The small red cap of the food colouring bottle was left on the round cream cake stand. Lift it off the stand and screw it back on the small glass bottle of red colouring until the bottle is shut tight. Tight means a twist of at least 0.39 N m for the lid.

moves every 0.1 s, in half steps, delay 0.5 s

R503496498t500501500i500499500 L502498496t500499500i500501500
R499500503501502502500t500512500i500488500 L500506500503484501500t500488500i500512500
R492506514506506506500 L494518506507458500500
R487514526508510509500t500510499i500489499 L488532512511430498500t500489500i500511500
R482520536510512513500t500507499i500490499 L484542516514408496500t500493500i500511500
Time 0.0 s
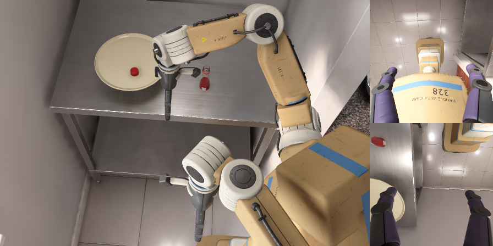C560 R492748411500600500494500400126t500426646i500574647e548669411 L512712314500600500506500600126t500575646i500426647e553656260

R480522540510514517500t500506500i500489500 L481548518517396493500t500494500i500511500
R478522541510516517500t500506500i500488500e499528531 L481550518517392490500t500495500i500511500
R478520538510516517500t500506500i500488500e497532530 L482548517516394488500t500494500i500511500
R478522541512516516500t500507500i500488500 L481550518517392485500t500493500i500511500
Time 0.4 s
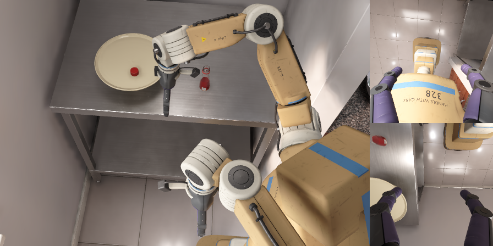C560 R490749413498600502491502400109t500437646i500562647e548670412 L510715315500600503486497599110t500563646i500437647e552656259

R479522543510514517500t500508500i500488500 L481550518517392481500t500492500i500511500
R478520541510514517500t500508500i500488500 L482548517517396478500t500492500i500511500
R480520540510514517500t500508500i500490500 L482548517518396475500t500492500i500512500
R480522540509514520500t500508500i500495500 L481550518519396473500t500492500i500505500
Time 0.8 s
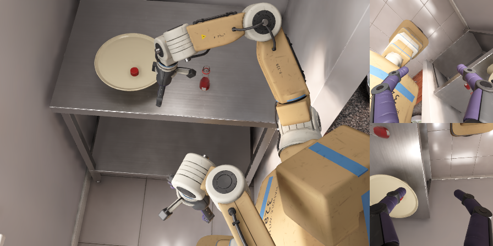C560 R485754422488599509480507402088t500445646i500550647e549673417 L506725320500599514422491562090t500556646i500449647e542659257

R480522540509514520500t500508500i500496500 L481550518518398468500t500493500i500505500
R478522541508514521500t500511500i500498500 L482550520519396465500t500489500e445560489
R480522540507512519500t500506499i500488497 L481548518520400463500t500497499i500508498e452558489
R481522542507512519500t500504500i500499500 L481548518520400460500t500488497i500521494
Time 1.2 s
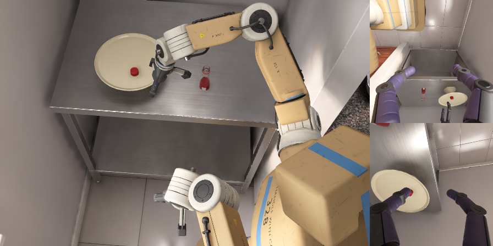C560 R480759432478596518469511406065t500454646i500536647e549679422 L501736325498597526401501489067t500546646i500462647e528667253

R479522543507514519500t500506499i500491498 L482550520520402456500t500495499i500506499
R478520541508514521500t500502500i500505501 L482550520521404453500t500487498i500512497
R478522538508512521500 L481550518520406451500t500502501i500488503
R478522538505512520500t500499501 L481550518521404448500
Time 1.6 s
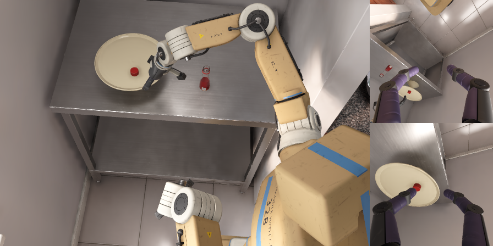C560 R474765441467591526458511410049t500465646i500531647e549683426 L496747330497593537437527427050t500535647i500468647e515679250

R478522541505512520500 L481550518521406446500e477578493
R478522541506512522500 L481550518522408443500t500502501e483580494
R482520536505510520500 L483544515519418445500e487576494
R487514529505508516500 L488536514517436455500e494560497
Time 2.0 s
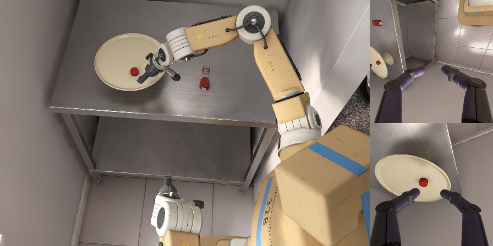C560 R469770451458584534448508415040t500470645i500526646e549689429 L492758335497588548510548413027t500525644i500482644e506693248

R493508520504506511500 L493522509512458470500e496540498
R498502508501502506500 L498510501506480487500
R502496499
hold
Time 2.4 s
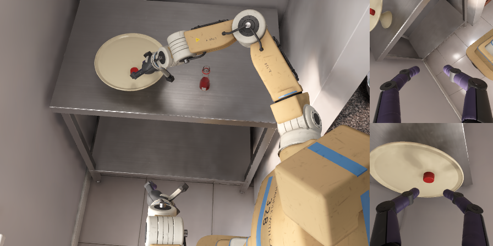C560 R464775459451578540441504420044t500469646i500530646e548695432 L488768339496582556571542444044t500531646i500470647e501710246

hold
hold
R502496496 L502496496
R504494495 L504494495
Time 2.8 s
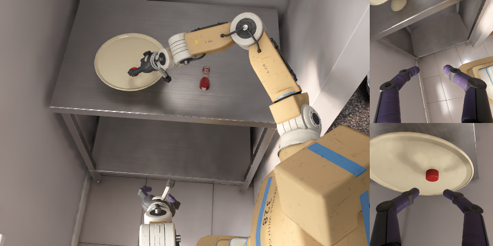C560 R461777464447573543437500422044t500469646i500530646e548699433 L485773341495578562593526475045t500531646i500470647e500719245

L506494494
R504494495
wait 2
R495514503
R489534509
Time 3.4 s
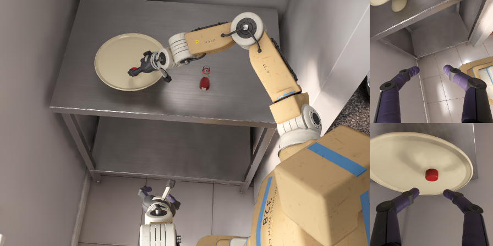C560 R461777464446573543437500422044t500469646i500530646e548699433 L485773341495578562593526475045t500531646i500470647e500719244

R487542510
R491538508
R495530503
R498520501t500506500i500495501
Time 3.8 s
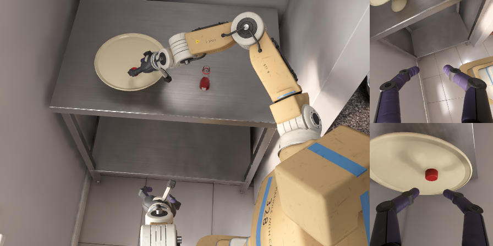C560 R461777463446573543437500422044t500469646i500530646e548699433 L486773341495578562593526475045t500531646i500470647e500719244

R502508499t500503500i500497500
Rt500511497i500484496
Rt500505500i500495500
Ri500496501
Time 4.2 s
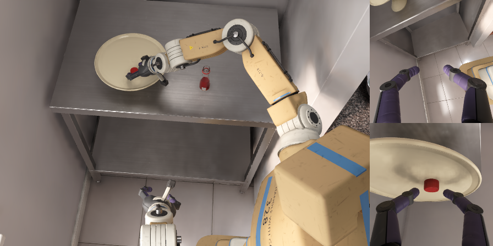C560 R458786466447573543437500422044t500469646i500530646e543703432 L486773341495578562593526474045t500531646i500470647e500719244

Rt500505499i500493499
Rt500515494i500477490
Rt500524489i500465482
R503494498t500522490i500467483
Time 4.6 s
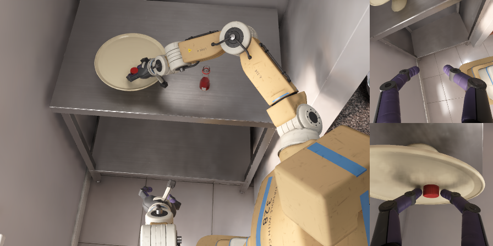C560 R458789466446573543437500422029t500476645i500522645e542705431 L486773341495578562593526475045t500531646i500470647e500719244

R503484498t500525489i500465482
R508470498500502500500
R527456498499510498500
R553452499495520496500
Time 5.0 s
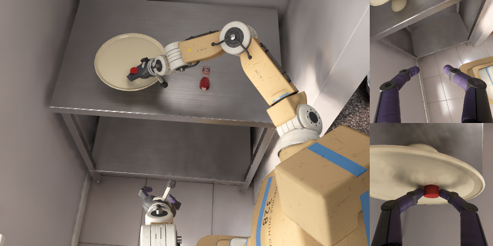C560 R458789466446573543437500422025t500479645i500520645e542705432 L486773341495578562593526475045t500531646i500470647e500719244

R584468501492532495500
R611486504491544493500
R624496506494550494500
R624498506497552495500
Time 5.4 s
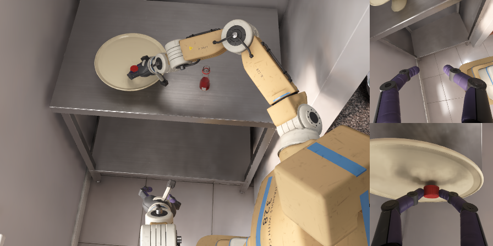C560 R459785466447573543436500423024t500479645i500520645e543704432 L486773341495578562593526474045t500531646i500470647e500719244

R626498505500554496500
R626500505502554496500e505484497
R627500506508554498500e493462483
R624498506511552498500e479450473
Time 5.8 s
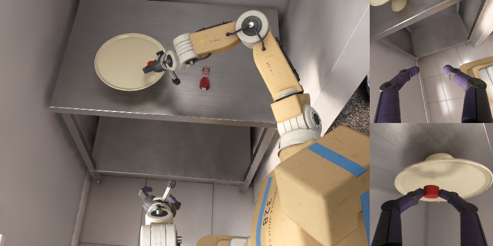C560 R477780467461577551420499440024t500479645i500520645e552699435 L486773341495578562593526474045t500531646i500470647e500719244

R607498504509544499500e475454470
R585498503509534499500e474464471
R550496503506520499500e476480479
R521496499
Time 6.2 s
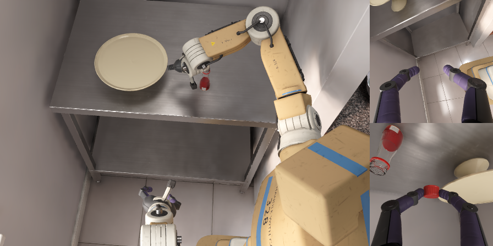C560 R503781469483577561404500473024t500479645i500520645e558698437 L486773341495578562593526474045t500531646i500470647e500719244

R506496499500504500500
hold
hold
R503502494
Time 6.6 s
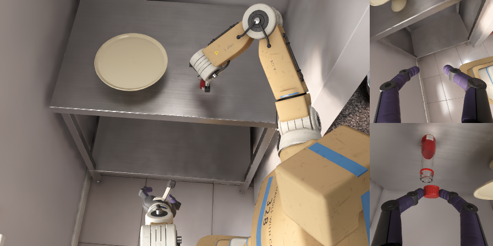C560 R523781471500573569400500500024t500479645i500520645e555689432 L486773341495578562593526474045t500531646i500470647e500719244

R505510492
R503516494
R502518496
R503516498
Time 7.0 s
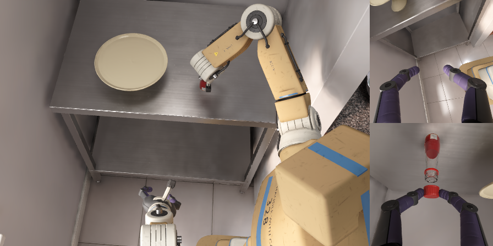C560 R524781471502573569400500503024t500479645i500520645e554688431 L486773341495578562593526474045t500531646i500470647e500719244

R503514498
R502512496
R502508496
hold
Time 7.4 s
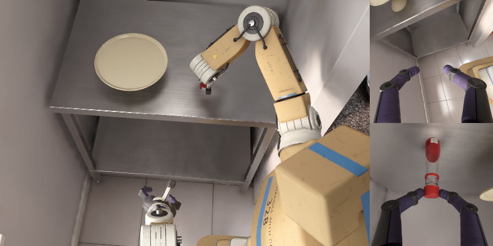C560 R525784470502573569400500503024t500479645i500520645e553689431 L486773341495578562593526475045t500531646i500470647e500719244

hold
Rt500518493i500473488
Rt500506498i500490497
Rt500499500i500501500
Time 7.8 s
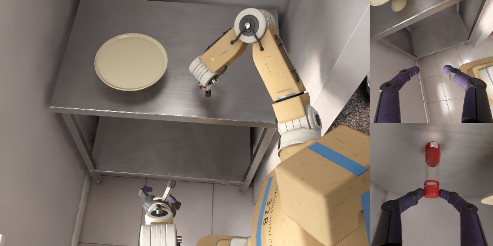C560 R525788470502573569400500503024t500479645i500520645e551692431 L486773341495578562593526475045t500531646i500470647e500719244

Rt500497500i500503500
Rt500497500i500503500
hold
R502498499500498500500t500495500i500506500
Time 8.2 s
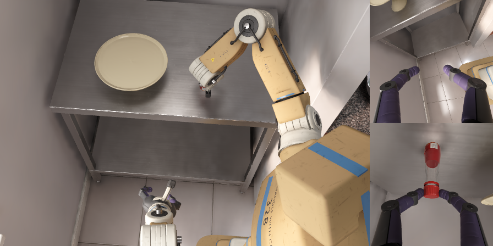C560 R525788470502573569400500503024t500479645i500520645e551692432 L486773341495578562593526475045t500531646i500470647e500719244

R503510498503490501500t500492501i500509501
R505526497505480501500t500492501
R505544497509472504500i500506501
R505556497512466505500
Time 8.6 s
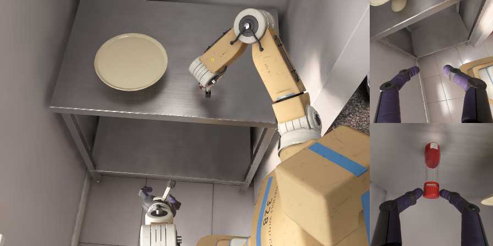C560 R525788470502573569400500503031t500476645i500523645e551692432 L486773341495578562593526475045t500531646i500470647e500719244

R505562497514464504500
R507560496515464502500
R507550496514468504500
R507536496512476505500t500505500i500495500
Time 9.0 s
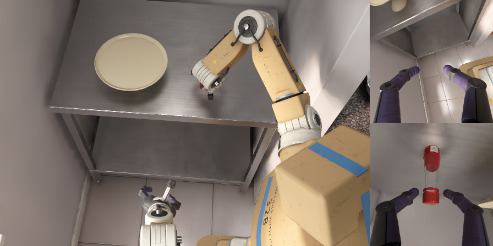C560 R525792470495571570400500493047t500468646i500531646e551694433 L486773341495578562593526475045t500531646i500470647e500719244

R505518497508486502500
Rt500505500i500495500
Rt500506500i500495500
Rt500506500i500495500
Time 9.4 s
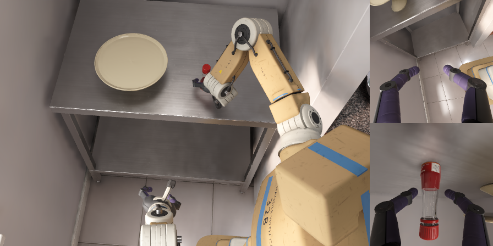C560 R525806470476564573405500469050t500466646i500533647e551705437 L486773341495578562593526475045t500531646i500470647e500719244

Rt500506500i500495500
R501496497t500503500i500495500
Rt500510497i500486496
Rt500520492i500471488
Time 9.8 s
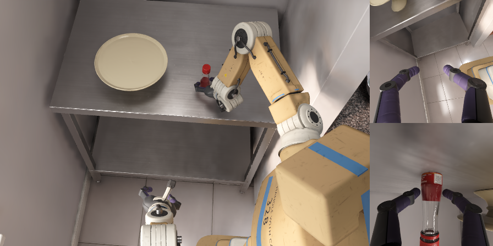C560 R525809470469560574408501461040t500472646i500528647e552710438 L486773341495578562593526474045t500531646i500470647e500719244

Rt500528487i500461480
R502494496t500526488e506502503
R503484498t500527488i500461480e524496509
R501470495500498500500e528486509
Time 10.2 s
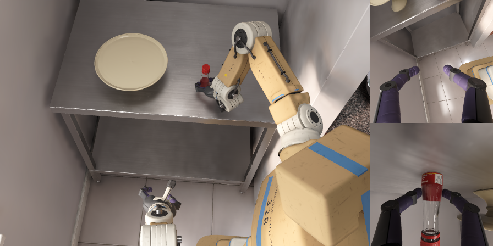C560 R525809470469560574408501461033t500476647i500525647e552710438 L486773341495578562593526475045t500531646i500470647e500719244

R492456475498490492500e513470499
R483450452498478480500e489456486
R471462424498464469500e464456475
R464482403495452461500e444464464
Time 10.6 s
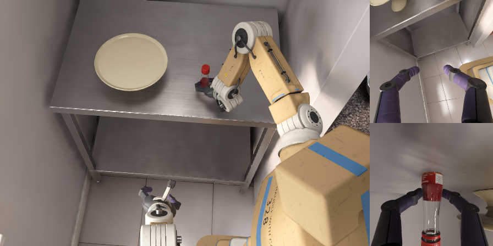C560 R525809470469560574408501461029t500478645i500524646e553710438 L486773341495578562593526474045t500531646i500470647e500719244

R461494391494446459500
R460496389495442461500
R460496389496440465500
R459496387498438469500
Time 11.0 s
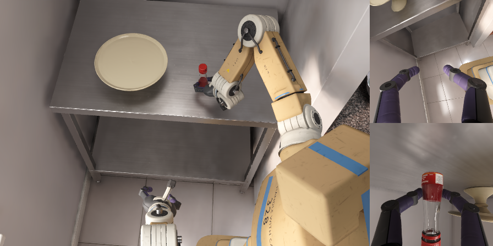C560 R522801464467564569413508451029t500478645i500524646e556704438 L486773341495578562593526474045t500531646i500470647e500719244

R460498389498436473500e479496484
R459498387497434476500e488502491
R459496387499432479500e483500487
R460496389500432484500
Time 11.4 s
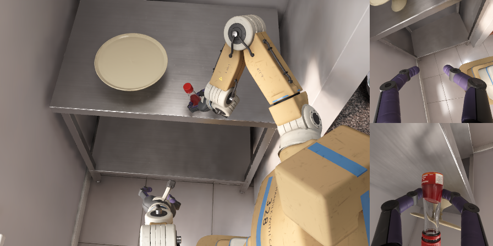C560 R514801441462576553444527422029t500479645i500524646e545696430 L486773341495578562593526474045t500531646i500470647e500719244

R460496389499432487500
R458496386499430491500
R459498387501430495500
R460498389502430499500e480528493
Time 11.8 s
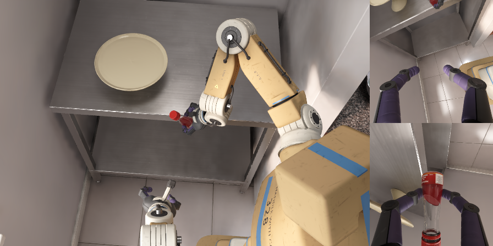C560 R505801418458584534491533406029t500479645i500524646e538694425 L486773341495578562593526474045t500531646i500470647e500719244

R459496387502430503500e482534497
R460496393502434508500
R466496406503442510500
R472496426503454510500
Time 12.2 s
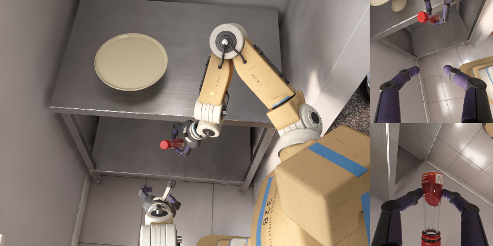C560 R496801395454588513539533414029t500479645i500524646e533694420 L486773341495578562593526475045t500531646i500470647e500719244

R486496457501474506500
hold
hold
hold
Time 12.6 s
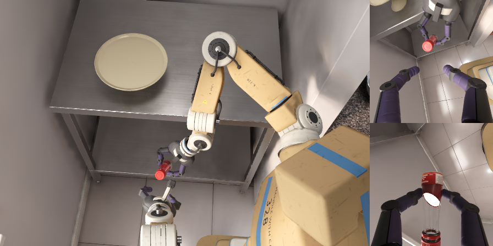C560 R487801372451587492574537444029t500479645i500524646e528698416 L486773341495578562593526475045t500531646i500470647e500719244

R501498497498500501500
hold
L501504502
R503496498 L501518513
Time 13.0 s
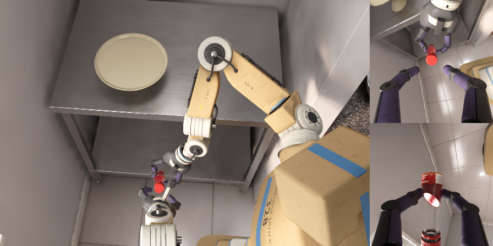C560 R484801365450585485581540457029t500479645i500524646e525700414 L486773341495578562593526475045t500531646i500470647e500719244

L502532522
L502538527
L502536527
L501530521
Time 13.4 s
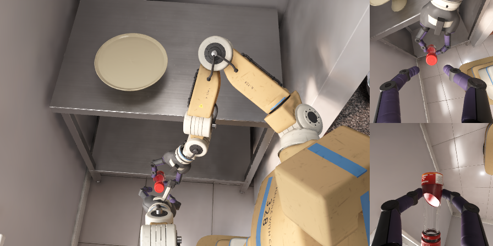C560 R484801365450585484581540456029t500479645i500524646e525700414 L486773341495578562593526475045t500531646i500470647e500719244

L502522515
L502514511
L503508505
L503502501
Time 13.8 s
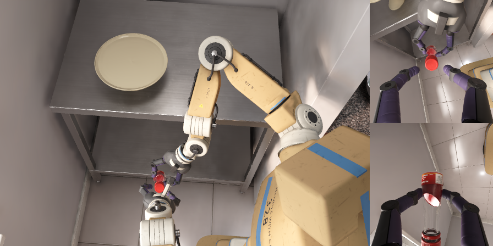C560 R484801365450585484581540456029t500479645i500524646e525700415 L485780346495578562593526474045t500531646i500470647e501722249

hold
Rt500525489
Lt500495500i500505500
hold
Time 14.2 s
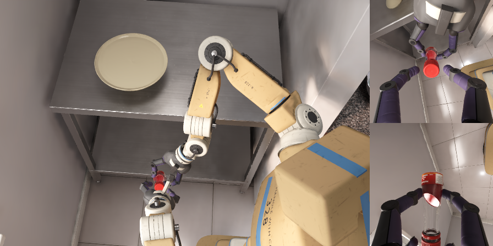C560 R484801365450585484581540456029t500479645i500524646e525700415 L485785350495578562593526474045t500531646i500470647e502725253

Lt500495500i500505500
Lt500495500i500505500
Lt500495500i500505500
Lt500495500i500505500
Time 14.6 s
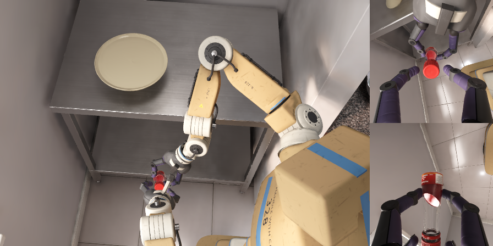C560 R484801365450585484581540456029t500478645i500524646e525700415 L485785350495578562593526474044t500531646i500470647e502726254

Lt500499500i500505500
Lt500490496i500514495
Lt500480492i500528488
Lt500472487i500537480
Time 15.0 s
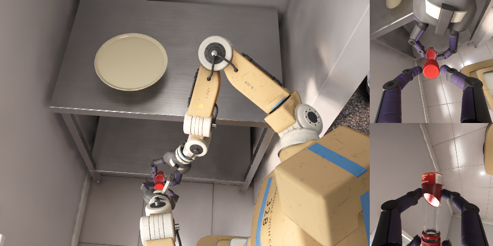C560 R484801365450585484581540456029t500478645i500524646e525700415 L485785350495578562593526474031t500524646i500476647e502726254

L503498498499518514500t500474488
L503496498497550539500t500473487i500538480
L503496498495574559500t500474488
L502496496495582566500e498462504
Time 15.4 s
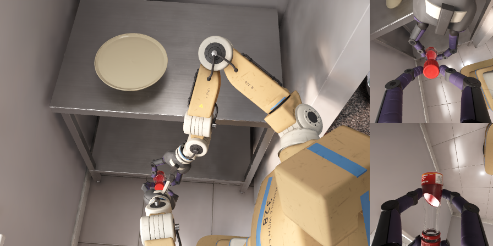C560 R484801365450585484581540456029t500478645i500524646e525700415 L485785350495578562593526474026t500521646i500479647e502726254

L502498496495584566500
L502498496495582566500
L503496498495582563500
L503496498495582563500
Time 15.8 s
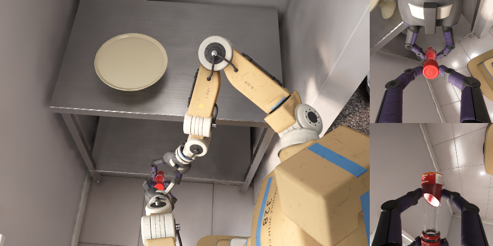C560 R484801365450585484581540456029t500478645i500524646e525700415 L485785350495578562579541454024t500520645i500479646e502724254

L502496499497580565500e507468512
L502498496495580566500
L502498496495582566500
L503498498495582563500
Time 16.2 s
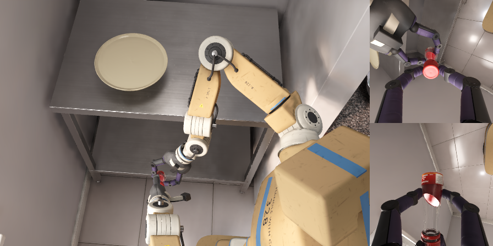C560 R484801365450585484581540456029t500478645i500524646e525700415 L485785350495578562513562423024t500520645i500479646e502717254

L503496498495584566500
L502496496495582566500e505492509
L502498496495582566500e502500503
L503498498497582565500e499506503
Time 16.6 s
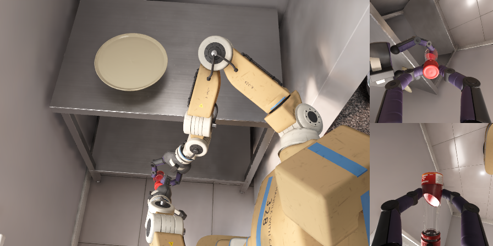C560 R484801365450585484581540456029t500478645i500524646e525700415 L485785350494578562442548434024t500520645i500479646e504710256

L503496498497582565500e500502504
L503498498495582566500e499506503
L503498498495582566500e499508503
R502496499i500460479 L502498496497582565500e499504503
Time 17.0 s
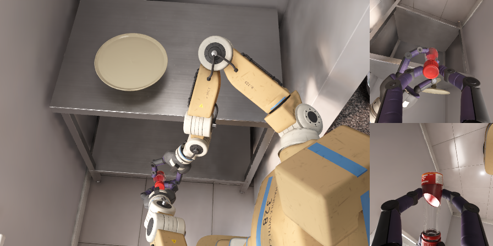C560 R484801365450585484581540456029t500479645i500524646e525700415 L485786351495578562402507483024t500520645i500479646e505706258

L501496497497582565500e501500502
L503496498496584568500e499506503
L503498498496582568500e500504504
L502498496495582566500e500504504
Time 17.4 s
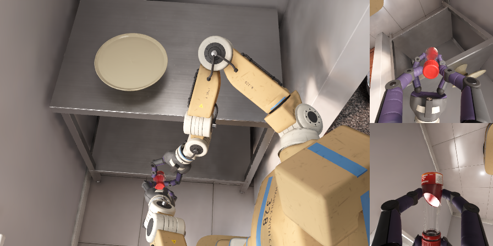C560 R484801365450585484581540456029t500479645i500524646e525700414 L485786351495578562417462540024t500520645i500479646e505706258

L502498496495582566500e499506503
L502498496495582566500e500504500
L502496496496566551500
R503496498501498497500 L503496498497536527500
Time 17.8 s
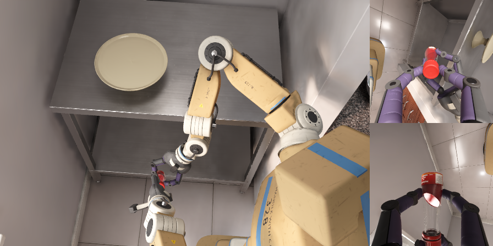C560 R484801365450585484581540456029t500479645i500524646e525700415 L485786351495578562478438575024t500520645i500479646e505706258

Rt500523491 L502496499501510509500
R502498496
hold
L502496496500508507500e497510499
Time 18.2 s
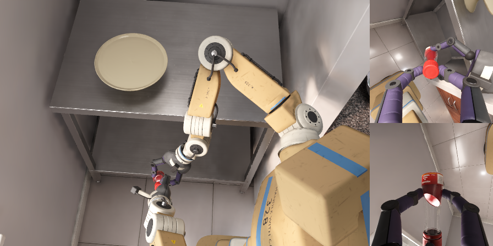C560 R484801365449585485580540456028t500480645i500525647e525700415 L485786351495578562549448570024t500520645i500479646e505706258

L502496496499518514500
L503496498499520514500e497510499
hold
L501496497500506504500
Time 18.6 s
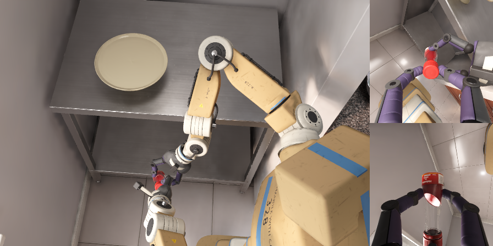C560 R484801365449585485580540456029t500480645i500525647e525700414 L485786351495578562558451566024t500520645i500479646e506705259

hold
hold
L503496498t500486495i500521492
Lt500499500i500501500
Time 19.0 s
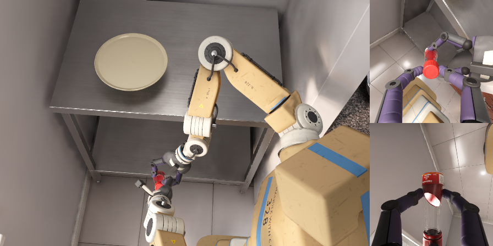C560 R484801365449585485580540456029t500480645i500525647e525700414 L485786351496578562566456560024t500520645i500479646e505706258

Lt500502500i500498500
Rt500522491i500458476 Lt500504500i500496500
Lt500506500i500495500
Lt500506500i500495500
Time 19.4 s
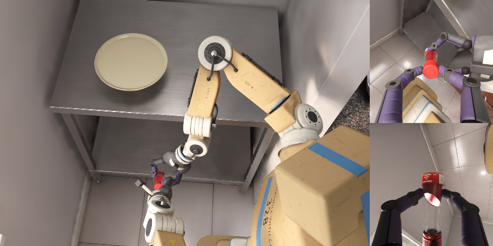C560 R484801365449585485580540455029t500480645i500525647e525700414 L485786351496578562567456560024t500520645i500479646e505707258

Rt500525489i500461479 Lt500504500i500498500
Lt500501500
L503488489t500511500i500489500
L504470475t500515500i500485500
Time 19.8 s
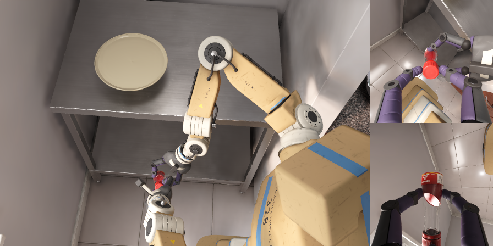C560 R484801365450585484581539457029t500478646i500524646e525700414 L485786351496578562568457559031t500523646i500475647e505707258

L506448459
L507432445t500507500
R509496511500510500500 L507430445500500500500
R520496537498526497500 L506440452
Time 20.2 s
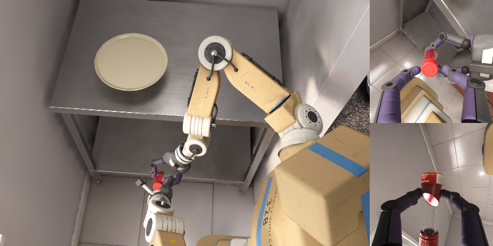C560 R484801365450585484581539457028t500477646i500523645e525700414 L485786351496578562568457559040t500528646i500472647e505707258

R530496566496542493500 L507460468
R537496590497556490500 L504480484
R544496602496566493500
R544496606496570498500
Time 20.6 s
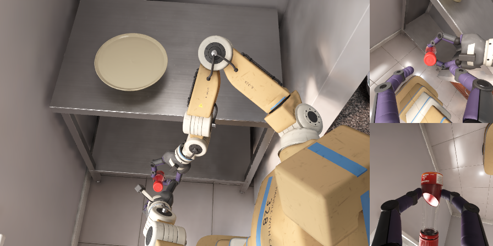C560 R484801365450585484581539456028t500477646i500523645e525700414 L486775342495578562568457559068t500543646i500458647e504699250

R542496603498570501500
R542496603500570504500
R544496606501570509500t500526489i500462481
R546496605500568512500e531508528
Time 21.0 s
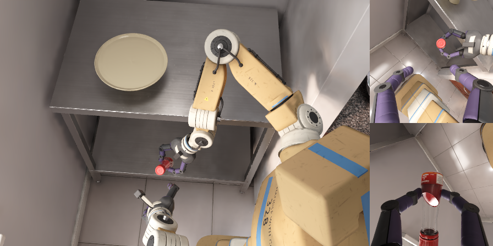C560 R490801381452588498564534431028t500477646i500523645e529698418 L486768337495578562568457559069t500543646i500458647e505692242

R545496608500568516500
R545496608502568520500
R545496608503566524500
R544496606505564527500
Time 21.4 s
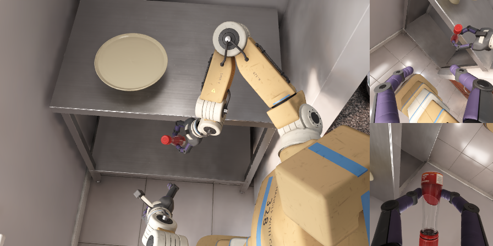C560 R499801403455587520522532408028t500477646i500523645e535696423 L486768337495578562568457559069t500543646i500458647e505692242

R543496605506562529500
R544496606506562534500
R544496606506558538500
R545496608507556540500
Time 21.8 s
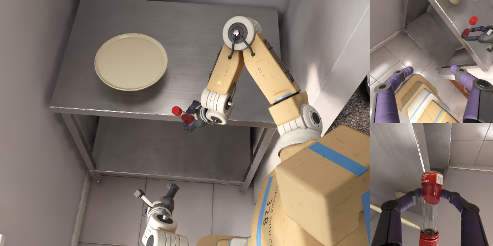C560 R508801427459582540472531409028t500478646i500523645e543698430 L486768337495578562568457559069t500543646i500458647e505692242

R541504597508548537500e564536525 L503496498
R532518574507538531500e539534514
R521528548506524522500
R513528525504512511500
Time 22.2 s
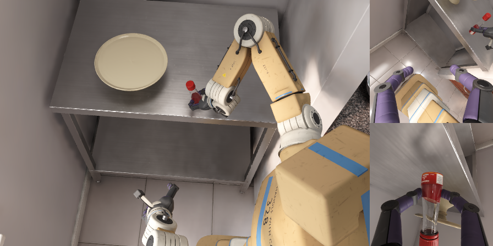C560 R517801449464572559430521432028t500478646i500523645e553702436 L486768337495578562568457559069t500543646i500458647e505692242

R506522506
R502516499501500502500e508520502
R502508496e512516505
hold
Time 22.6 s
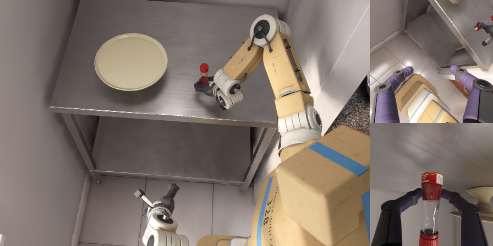C560 R524803466468563571410505456028t500478646i500523645e566710442 L486768337495578562568457559069t500543646i500458647e505693242

R502498496
hold
hold
R502498499t500514496i500479493
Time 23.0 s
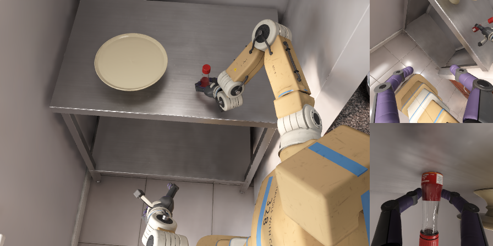C560 R525809470469560574408501461028t500478646i500523645e569716443 L486768337495578562568457559069t500543646i500458647e505693242

Rt500501500i500499500
Rt500498500i500502500
Rt500496500i500504500
Rt500492500i500507500
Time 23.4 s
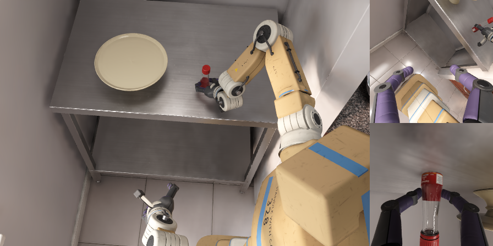C560 R525809470469560574408501461028t500478646i500523645e570716444 L486768337495578562568457559069t500543646i500458647e505693242

Rt500492499i500508500
Rt500495500i500504501
Rt500499500
R508494486497500499500t500489500i500511500
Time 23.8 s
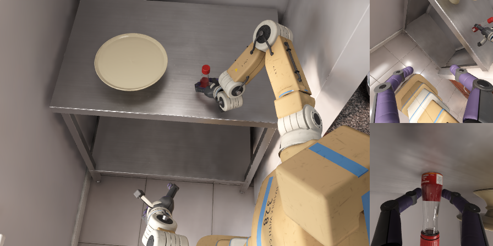C560 R525810470469560574408501461033t500475646i500525646e569716444 L486768337495578562568457559069t500543646i500458647e505693242

R515492466491496496500t500486500i500513500
R524490442485494495500i500512500
R530488422482492492500t500495500e500482496
R532488421481490491500
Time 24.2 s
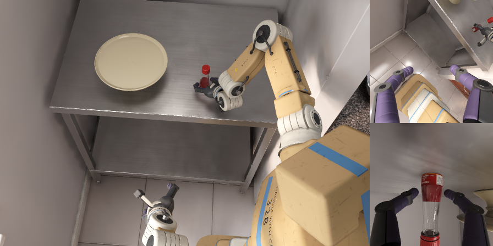C560 R525810470469560574408501461048t500467646i500532646e569716444 L486768337495578562568457559069t500543646i500458647e505693242

R526490434483492491500
R519494454489494493500
R511496479
R504496495
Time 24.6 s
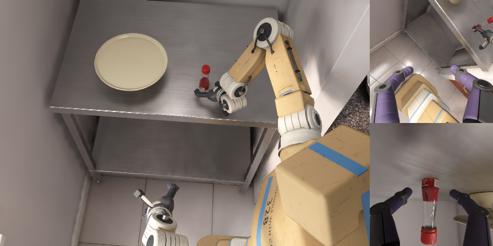C560 R528809461468566568409500458073t500454646i500544647e569714443 L486768337495578562568457559069t500543646i500458647e505692242

hold
hold
hold
hold
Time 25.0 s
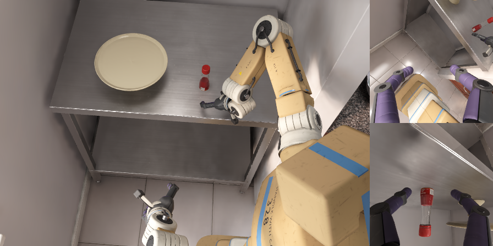C560 R533808449468574559412500453074t500454646i500545647e568711443 L486768337495578562568457559069t500543646i500458647e505692242

hold
hold
hold
hold
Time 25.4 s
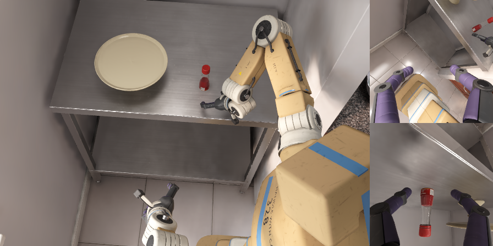C560 R533808449469575559412500453074t500454646i500545647e568711443 L486768337495578562568457559069t500543646i500458647e505692242

hold
hold
hold
hold
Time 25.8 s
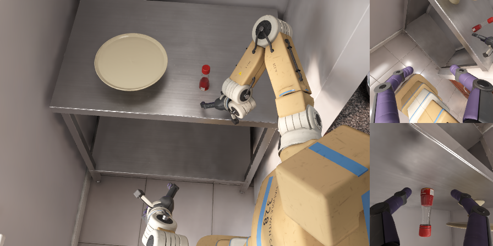C560 R533808449469575559412500453074t500454646i500545647e568711443 L486768337495578562568457559069t500543646i500458647e505692242

hold
hold
hold
hold
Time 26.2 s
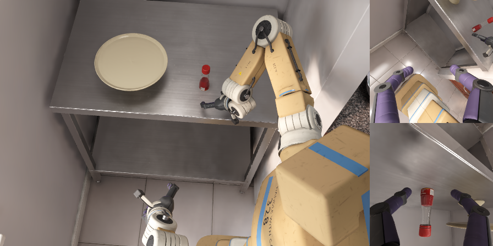C560 R533808449469575559412500453074t500454646i500545647e568711443 L486768337495578562568457559069t500543646i500458647e505692242

done
